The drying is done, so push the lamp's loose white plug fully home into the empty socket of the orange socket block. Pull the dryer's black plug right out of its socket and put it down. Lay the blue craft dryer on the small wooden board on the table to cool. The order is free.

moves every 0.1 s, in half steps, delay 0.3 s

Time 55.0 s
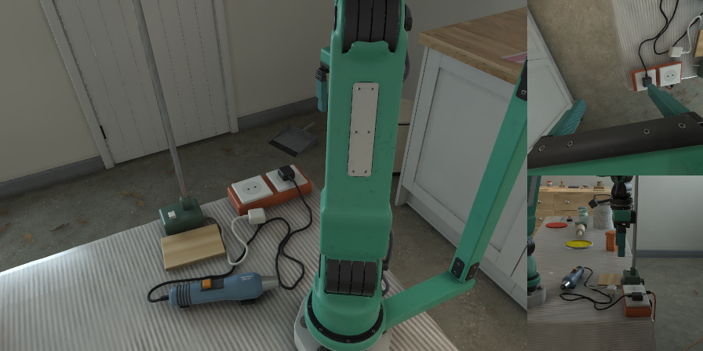C538 R540605455500600500408500460110

hold
R489508496500508500500
R475520487500522500487
R448536475500544500500
R422554462500564500479
R406566454500580500500
R398574446500590500491
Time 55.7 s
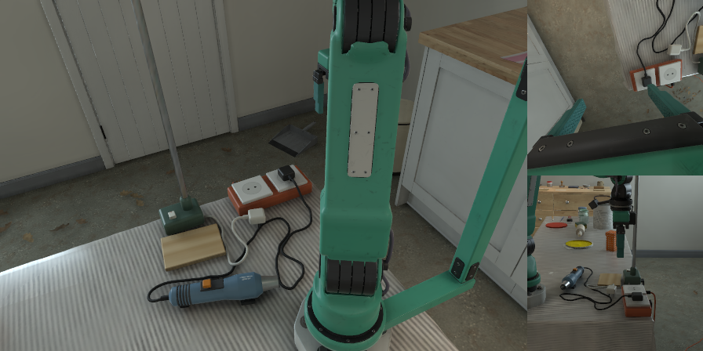C538 R538606454500600500406500466100

R396576445500594500500
R396578445500596500491
R396578447500596500500
R395576448500594500500
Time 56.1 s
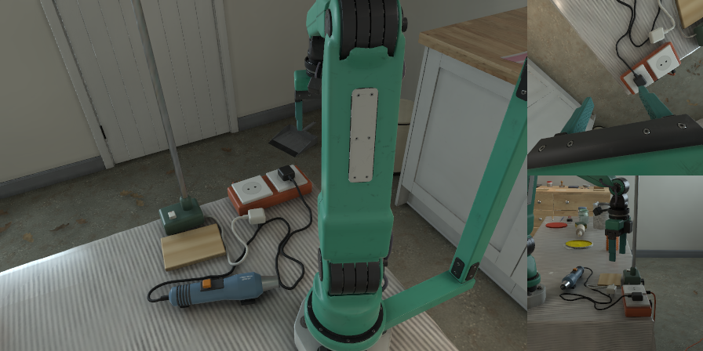C538 R523617447500600500400500509080

R395578448500592500491
R396582447500592500500
R405590447500592500488
R419604454500594500500
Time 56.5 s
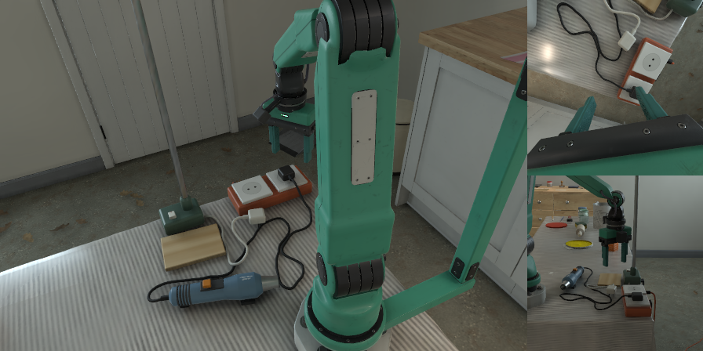C538 R506629438500600500418500558063

R434606463500586500500
R452596475500572500500
R468570486500552500500
R483542492
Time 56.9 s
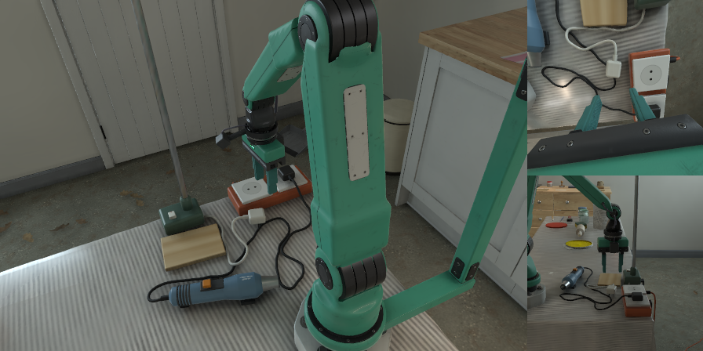C538 R491644430500600500457500590050

R492518497500514500500
hold
hold
hold
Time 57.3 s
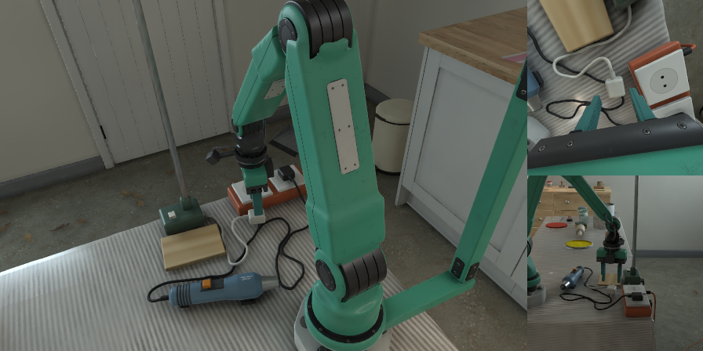C538 R486655428500600500484500599050

hold
R500522500
R498542501
R497558499
R497560499
R499544498
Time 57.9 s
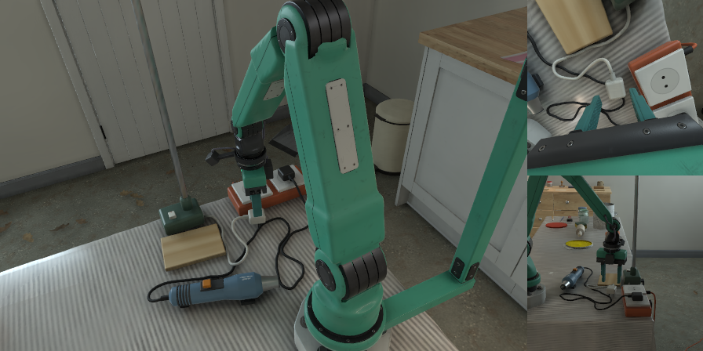C538 R486656428500600500485500599050

R500524500
hold
R500502500503500501460
R500500500501500502460
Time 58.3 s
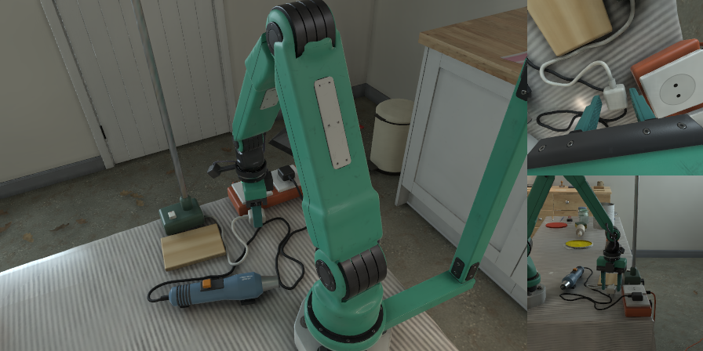C538 R486665428500600499485501599050

R500500500500500500460
R500500500500500500490
R500500500500500500490
R500500500500500500490
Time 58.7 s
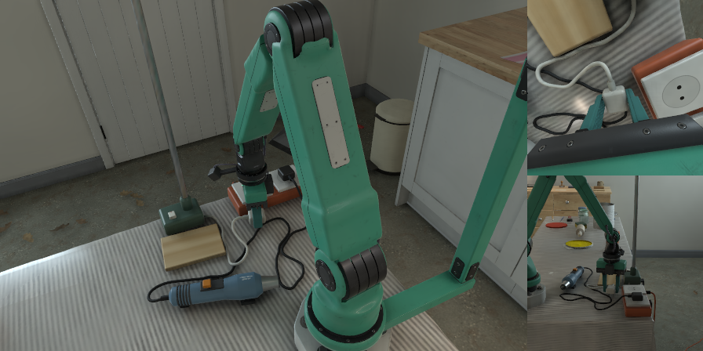C538 R486666428500600500485500599036

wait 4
R500486500
R499468503
R499442507
R498426510
R498428512
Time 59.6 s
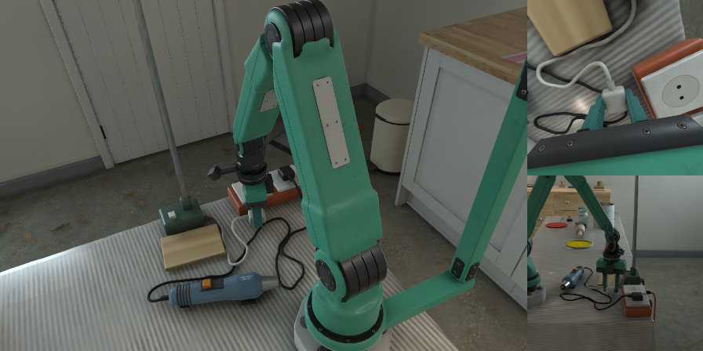C538 R486665428500600500485500599035

R500440511
R500462509
hold
hold
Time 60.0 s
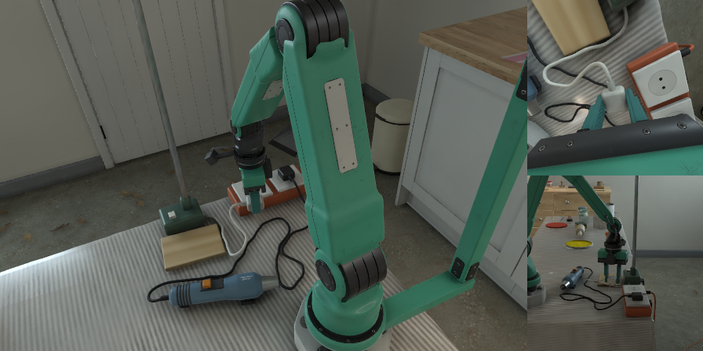C538 R485655429500600500485500599035

hold
hold
R499498513500468500500
R496496526501436502500
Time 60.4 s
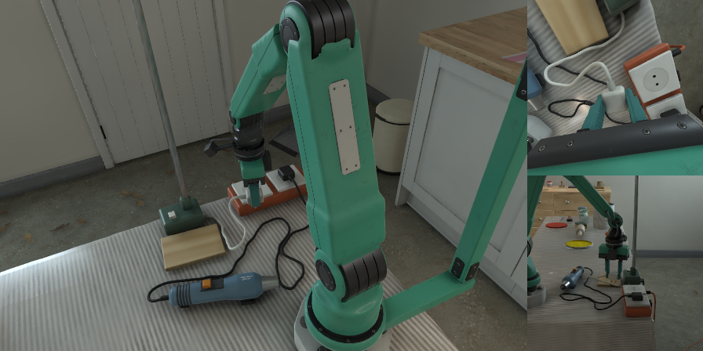C538 R485651430500600500485500599035

R496496537503410501500
R493496540503396501500
R495498544502390499500
R495498544502388499500
R495500544502386499500
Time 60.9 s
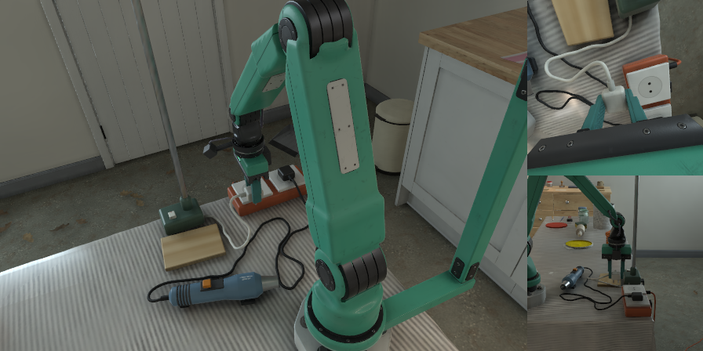C538 R485651433500600500459500591035

R493502544502386499500
R493504544502384499500
R495506544502386499500
R494506542502390499500
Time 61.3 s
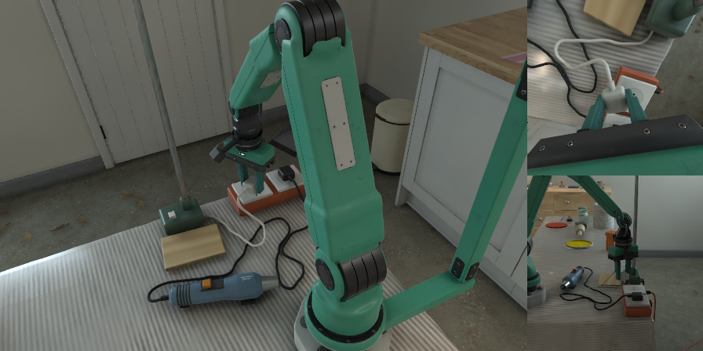C538 R484651440499600501414499551035

R495506539502398499500
R497504528502428499500
R498502516502458499500
hold
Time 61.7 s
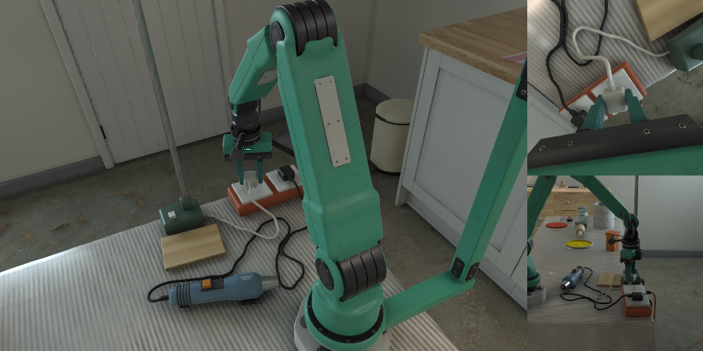C538 R483651447499600502400499491035

hold
hold
hold
R502508499497500499500
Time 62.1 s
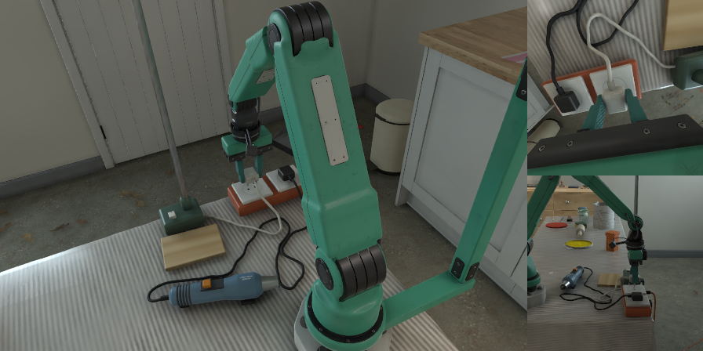C538 R483652451499600502408500460035

R504514498495500498500
R504518498
R502518499
R500518500
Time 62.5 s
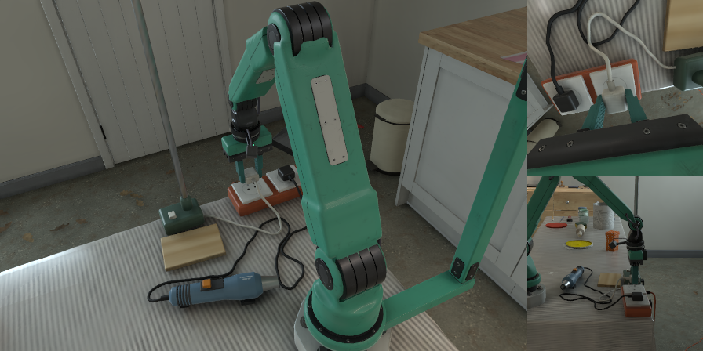C538 R483653451499600502408500460035

R500518500
hold
hold
hold
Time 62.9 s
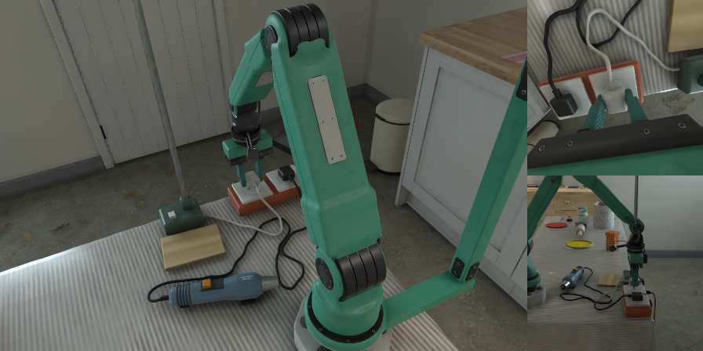C538 R483655451500600500408500460035

R502512499
R502520499
R500526500
R500532500
R502532499
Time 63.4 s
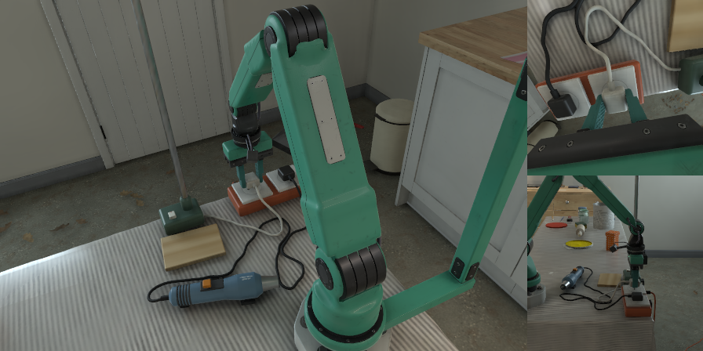C538 R483656451500600500409500460035

R502534499500500500500
R502532499
R502526499
hold
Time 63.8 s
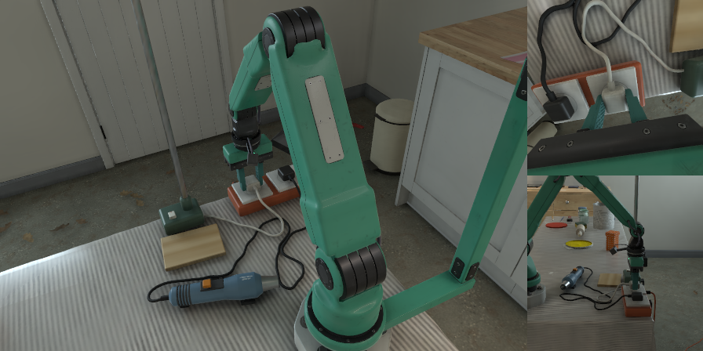C538 R483659451500600500409500459035

hold
R502518499
R502510499
R502504499
R502498499
hold
R502496499
hold
hold
R502498499499500498529
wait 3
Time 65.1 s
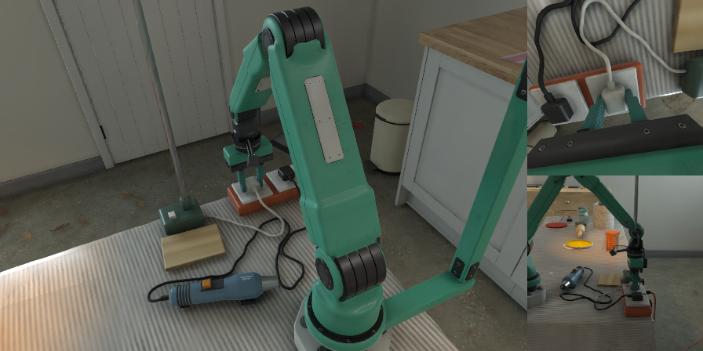C538 R483660451500600501409500459035

R500498500500500500500
hold
hold
R498478501
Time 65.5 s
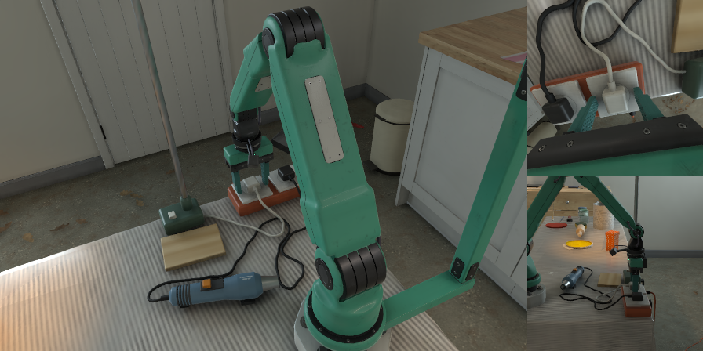C538 R483659451500600500409500459064

R503456503
R523436512
R552434523
R584452538
R607476550
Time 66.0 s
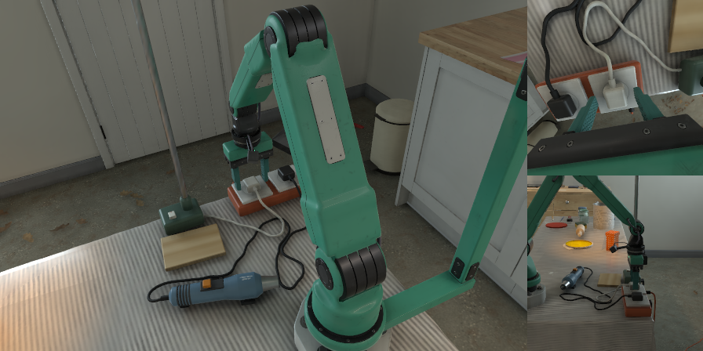C538 R484654451500600500409500459064

R605496546
R587504539
R556504524
hold
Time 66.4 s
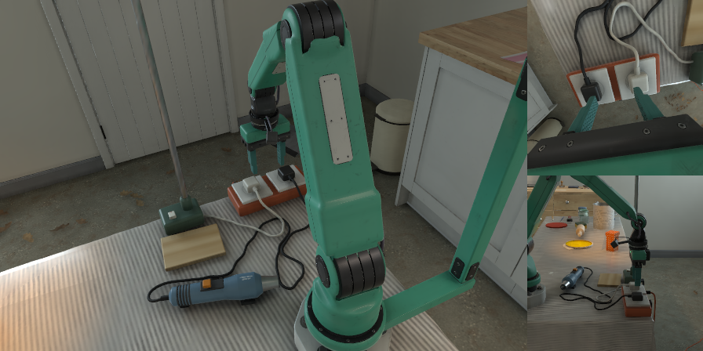C538 R496648457500600500409500459064

hold
hold
hold
hold
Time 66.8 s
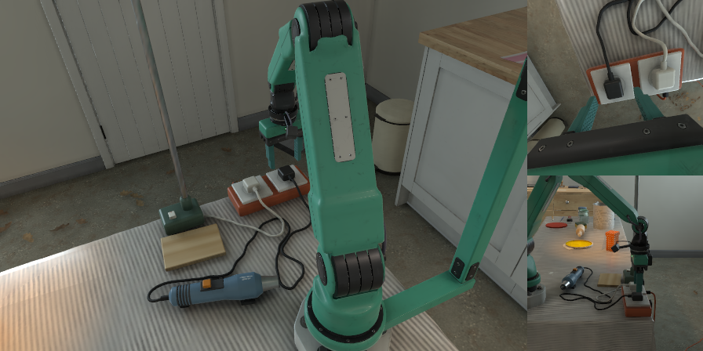C538 R505649461500600500409500459064

R500512500
R502524499500502500494
R500542500
R500552500500502500488
R500552500
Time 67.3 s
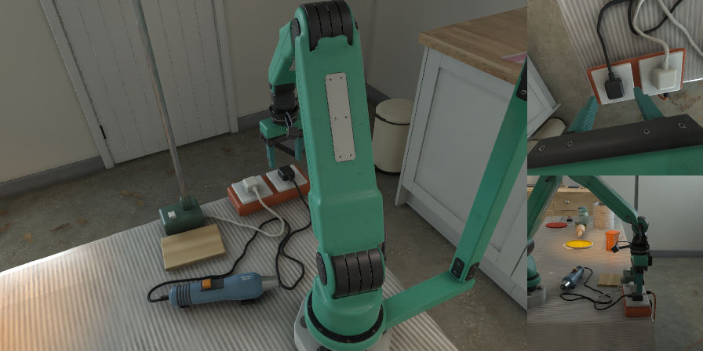C538 R505649461500600500409500459064

R499542498
R500528500
hold
R500506500
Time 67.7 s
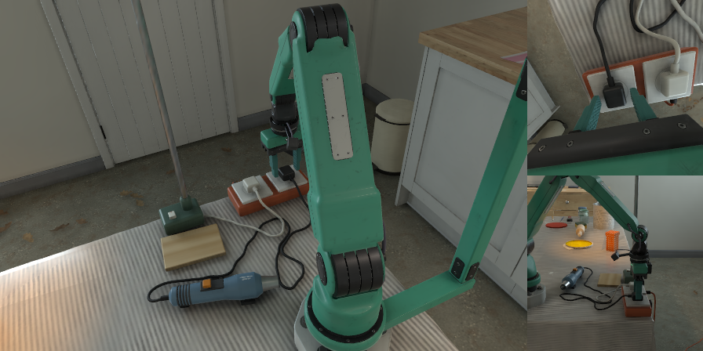C538 R505657461500600500408500460052

R500502500500500500460
R500500500500500500460
R500500500500500500460
R500500500500500500462
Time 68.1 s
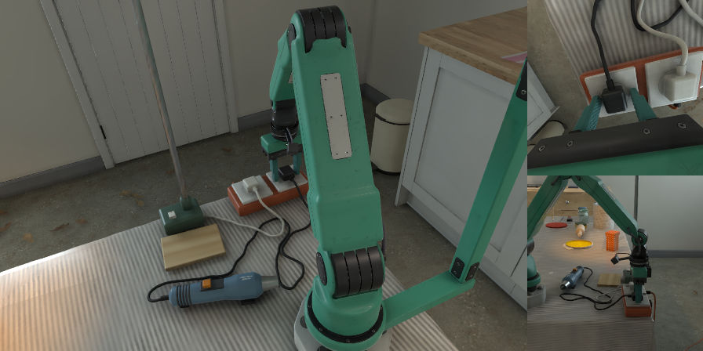C538 R505660461500600500408500460052

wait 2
R500490500
R500480500
R500470500
R500458500
R500450500
R500452500
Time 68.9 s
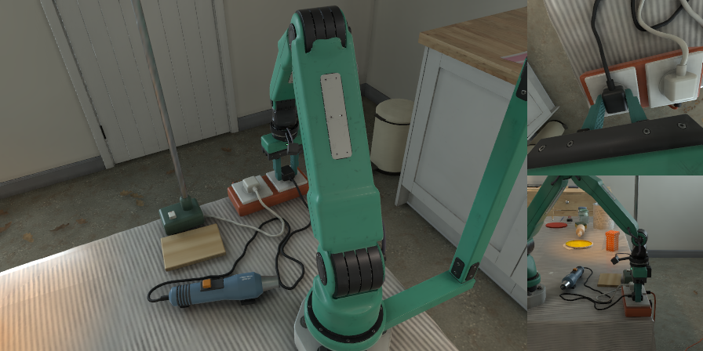C538 R506660461500600500408500460035

R500470500
hold
hold
hold
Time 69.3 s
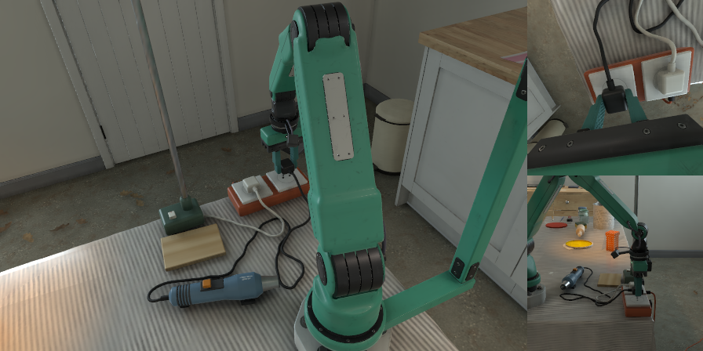C538 R505653461500600500408500460035

hold
R502498484
R505498465
R508498433
R509504409
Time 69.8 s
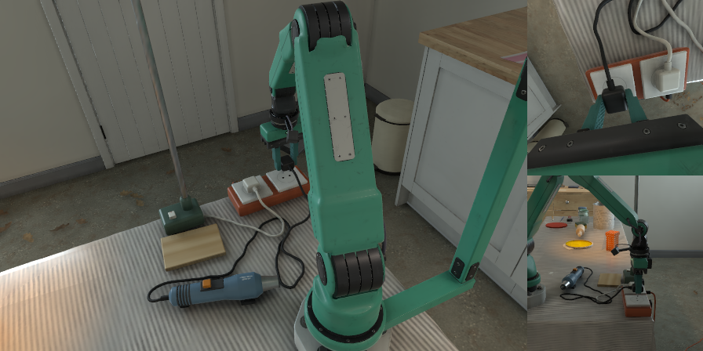C538 R505651461500600500408500460035

R509524400
R509546409
R506566439
R505572465
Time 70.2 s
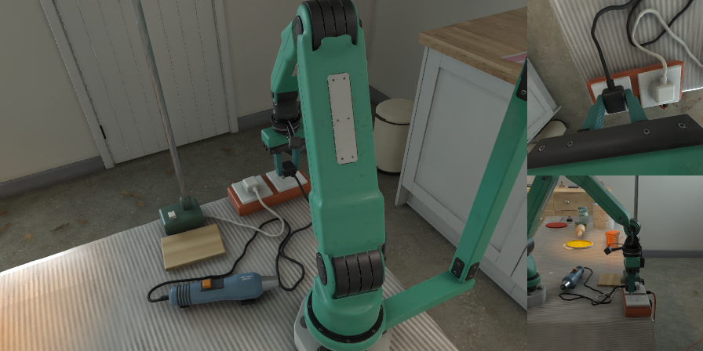C538 R506651452500600501408500460035

R503564486
R501550493
R501530497
hold
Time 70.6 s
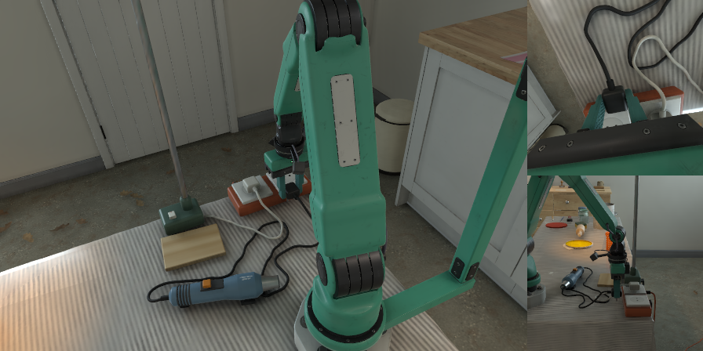C538 R507660441500600500408500460035

R502506499
hold
hold
R500502500500500500525
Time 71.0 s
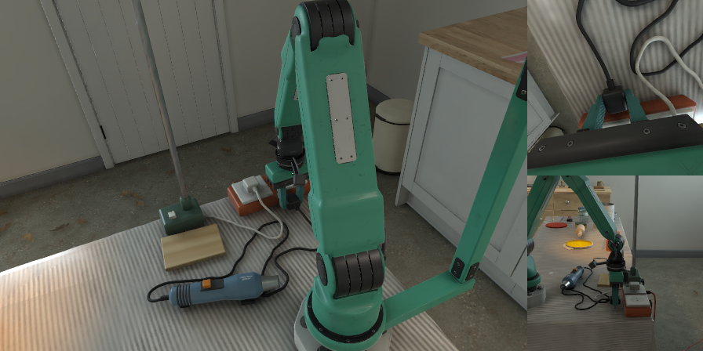C538 R508666440500600500408500460035

hold
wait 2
R500500500
hold
hold
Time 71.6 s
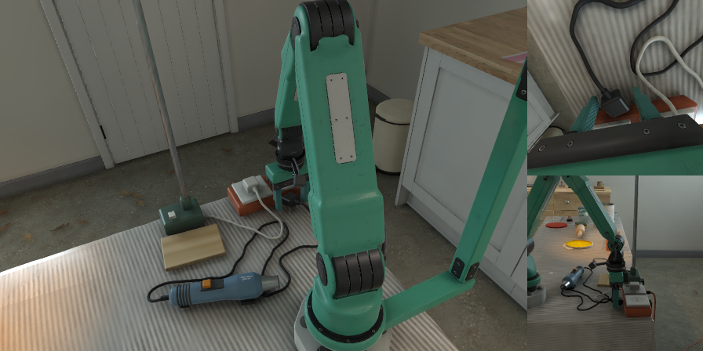C538 R508667440500600500408500460060

R500478500
R499452498500496500500
R497414497500482500500
R493392490498464501500
R476396460498448501500
R456420428497440499505
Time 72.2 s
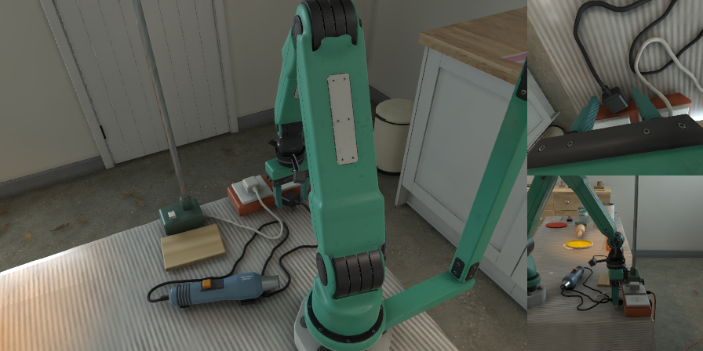C538 R508662440500600500409500459060

R438454396497438499500
R428480383498438501500
R423496377500438500500
R422502375500438500500
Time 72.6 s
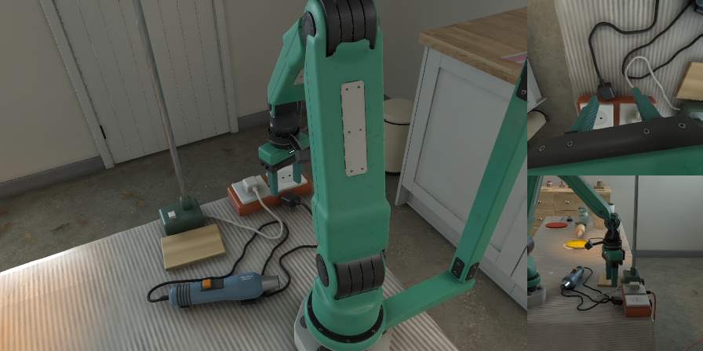C538 R503647433500600500423500436060

R422502375499438498500
R422502375497438499507
R424500376499438498500
R426502375499438498500
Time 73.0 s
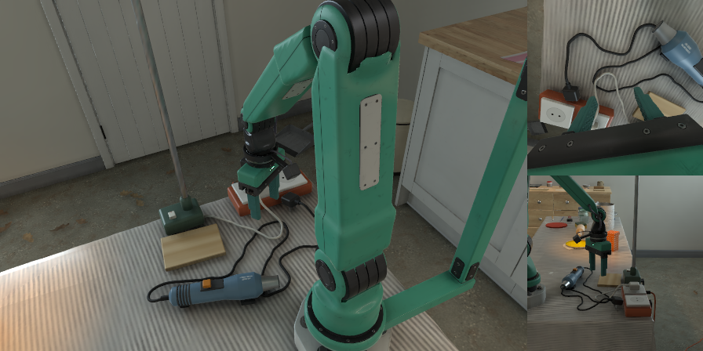C538 R491646414500600500450500414065

R429512376499438498500
R431524382499440498500
R443534403500448500500
R457538427500460500500
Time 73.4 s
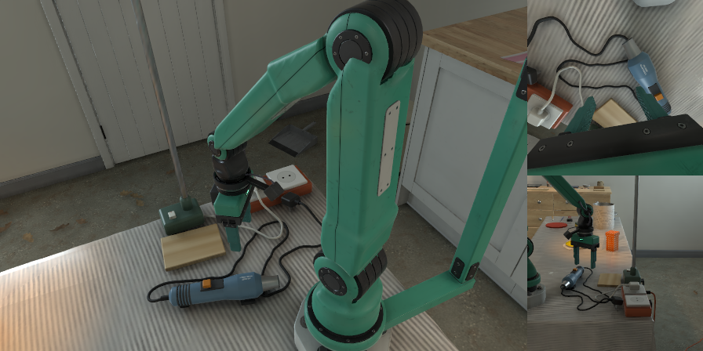C538 R478646394501600499482499402072

R476530456500476500500
R488518477500488500500
hold
hold
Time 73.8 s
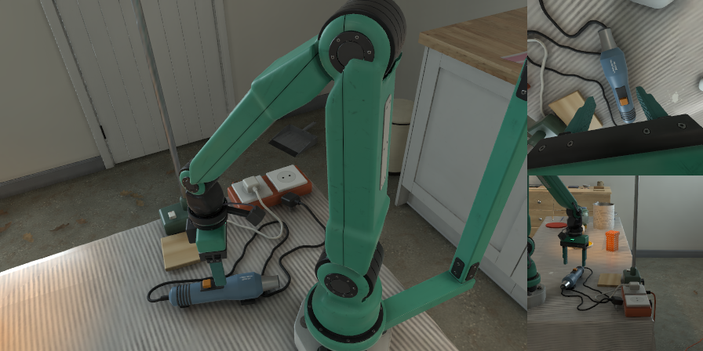C538 R469650378502600499510499400072

R500502500
hold
R500504500500500500493
R500520500
R500540500500500500485
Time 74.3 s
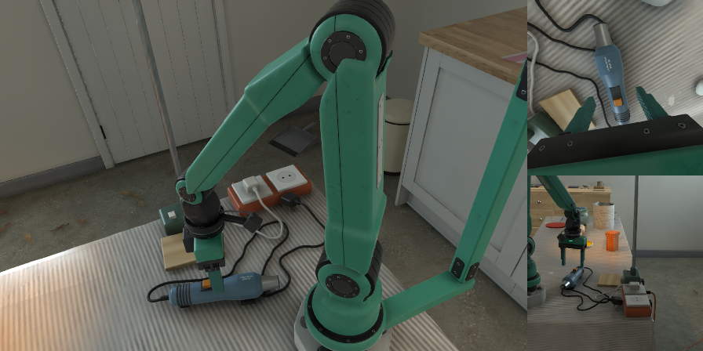C538 R468652377502600499513499401072

R499560498
R501572497
R503572497
R504562498
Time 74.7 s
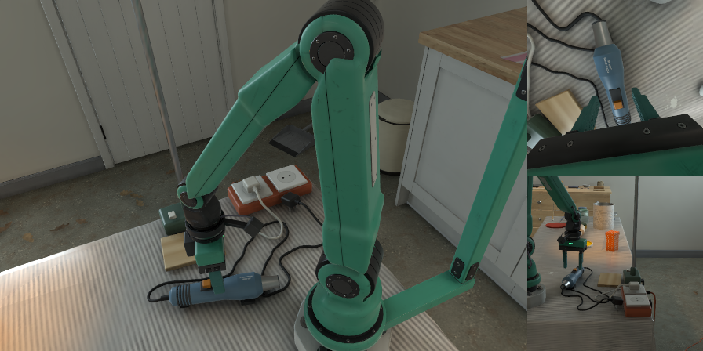C538 R468657377502600499513499401057

R503542501
hold
hold
R500502500500500500460
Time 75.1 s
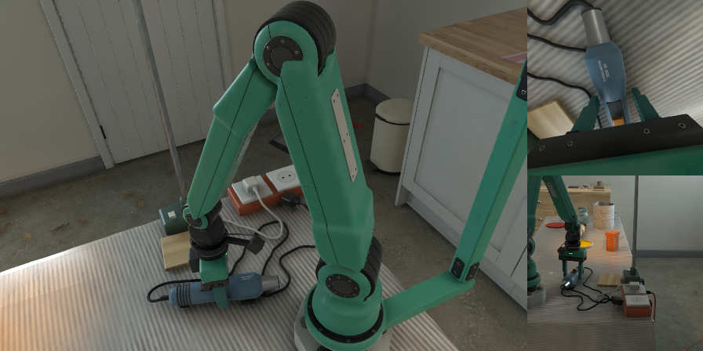C538 R469667376502600499513499401057

R500500500500500500460
R500500500500500500460
R500500500500500500460
R500500500500500500490
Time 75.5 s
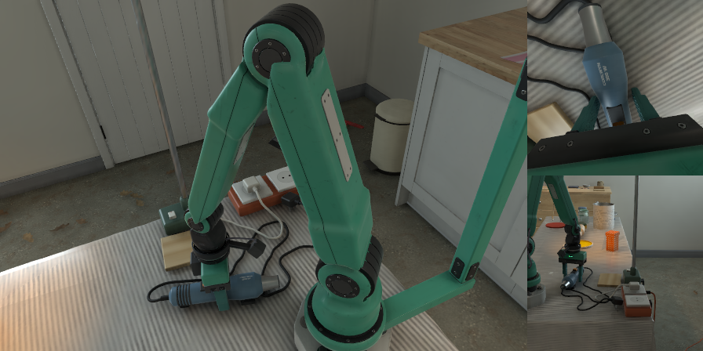C538 R469668376502600499513499401057

R500500500500500500490
R500500500500500500490
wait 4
R499484498
R497466499
R497436499
R497412499
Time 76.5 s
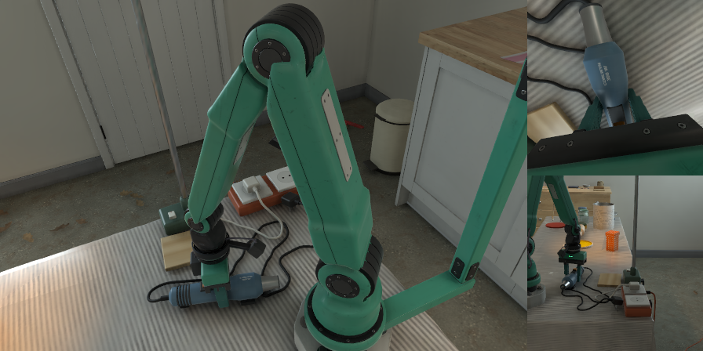C538 R469668377502600499513499401043

R498394501
R500390500
R501406502
R503428501
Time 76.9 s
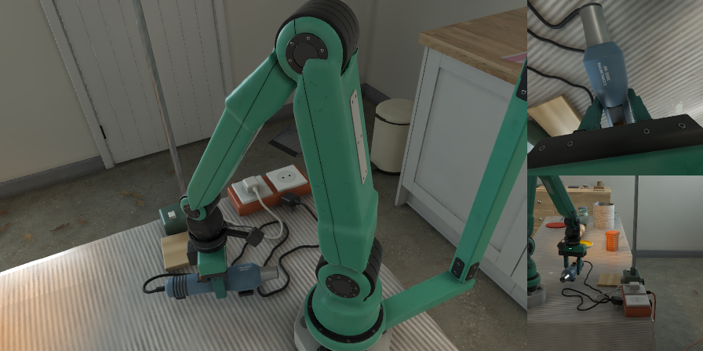C538 R469658376502600499513499401043

R502456499
R500476500
hold
hold
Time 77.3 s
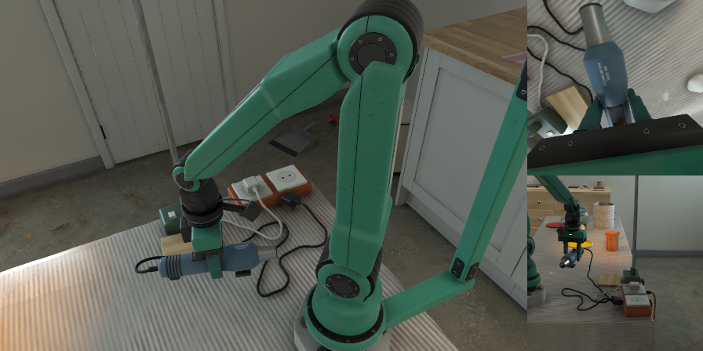C538 R469644376502600499513499401043

hold
R493484514
R483470531
R465456561500498500500
R449452583
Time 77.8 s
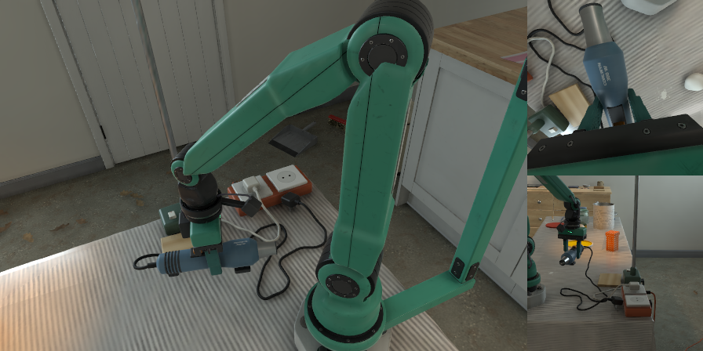C538 R469642376502600499513499401043

R434462600
R423476610500498500500
R416494613499498498500
R415514611
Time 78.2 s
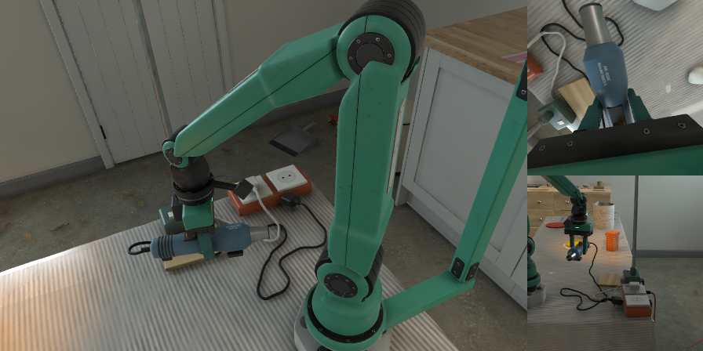C538 R464637384502600499513499401043

R425552593500498500500
R440588572
R462620543
R483634521
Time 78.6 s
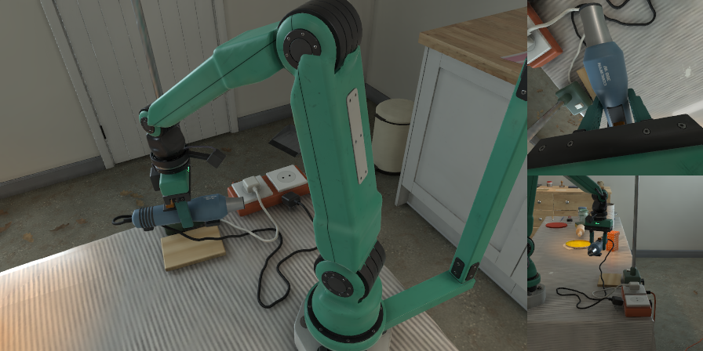C538 R452635402503600498514498401043

R512618508
R537594504
R548564505
R545544504500500500500
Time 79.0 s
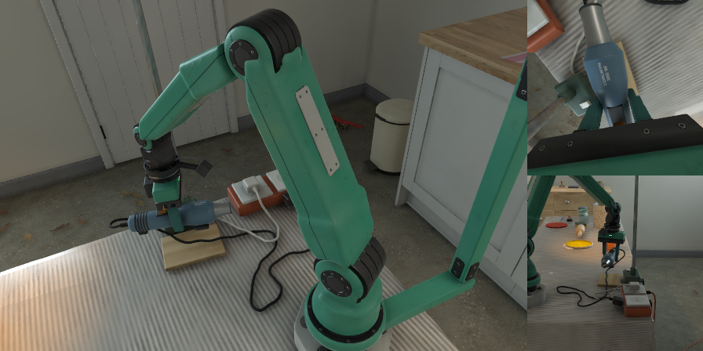C538 R444651411503600498515498401043

R532526504
hold
hold
hold
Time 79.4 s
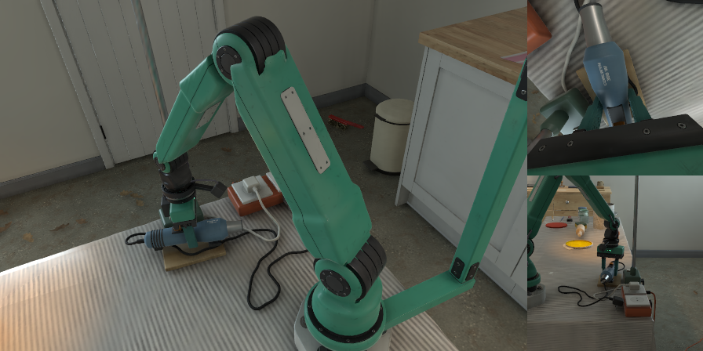C538 R450664412502600498515498401043

hold
R503510497500500500524
hold
hold
hold
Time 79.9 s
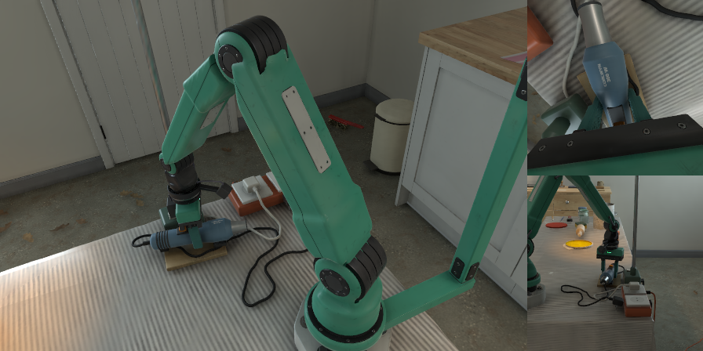C538 R452665413502600498515498401043

hold
hold
R500496500
R500478500
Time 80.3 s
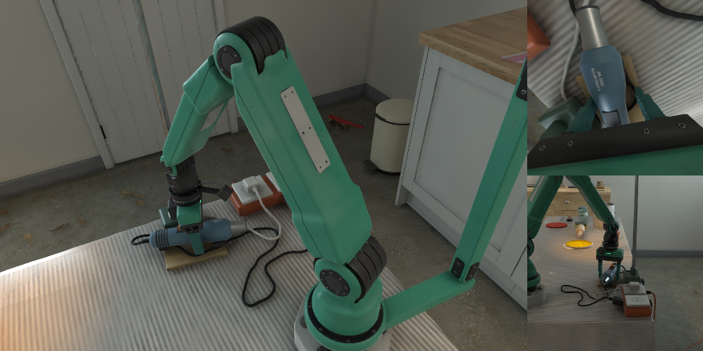C538 R452666412502600498515498401067

R501454502
R499418503
R497386503
R498366501
R502362499
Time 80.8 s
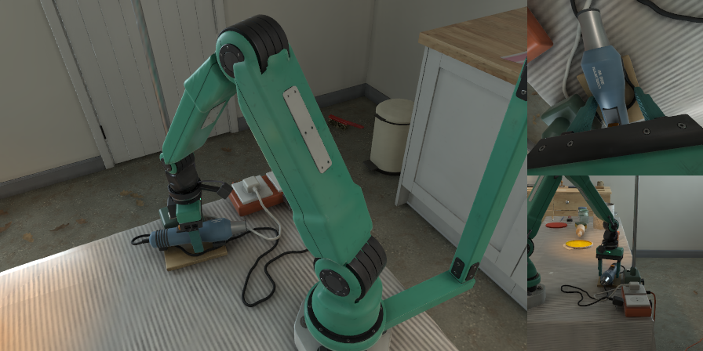C538 R452663412502600498515498401067

R504380498
R504406498
R504442498
hold
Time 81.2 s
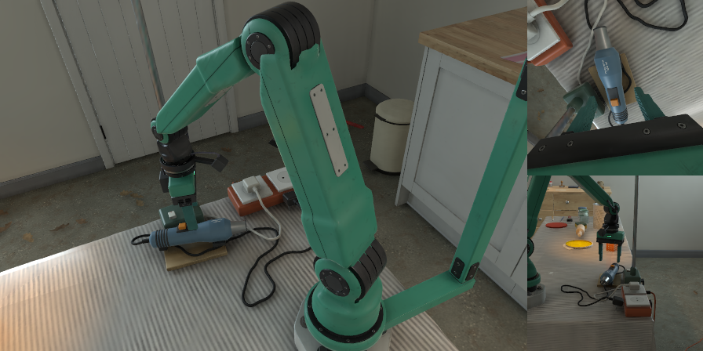C538 R452644413502600498515498401067

hold
hold
hold
hold
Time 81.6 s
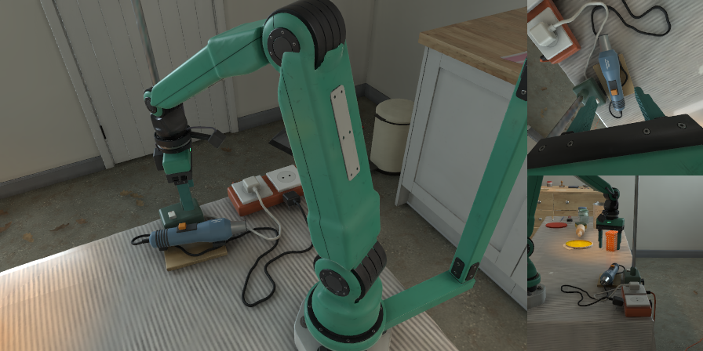C538 R453632412502600498515498401067

hold
hold
hold
hold
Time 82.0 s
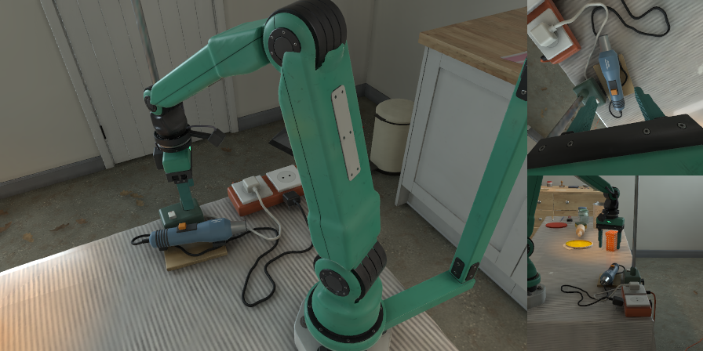C538 R453631412502600498515498401067

hold
hold
hold
hold
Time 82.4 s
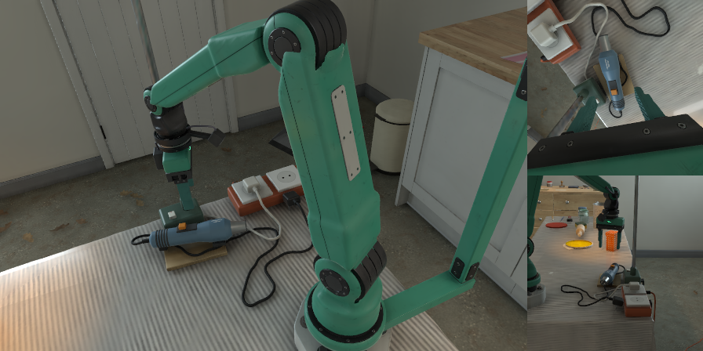C538 R453631412502600498515498401067

done
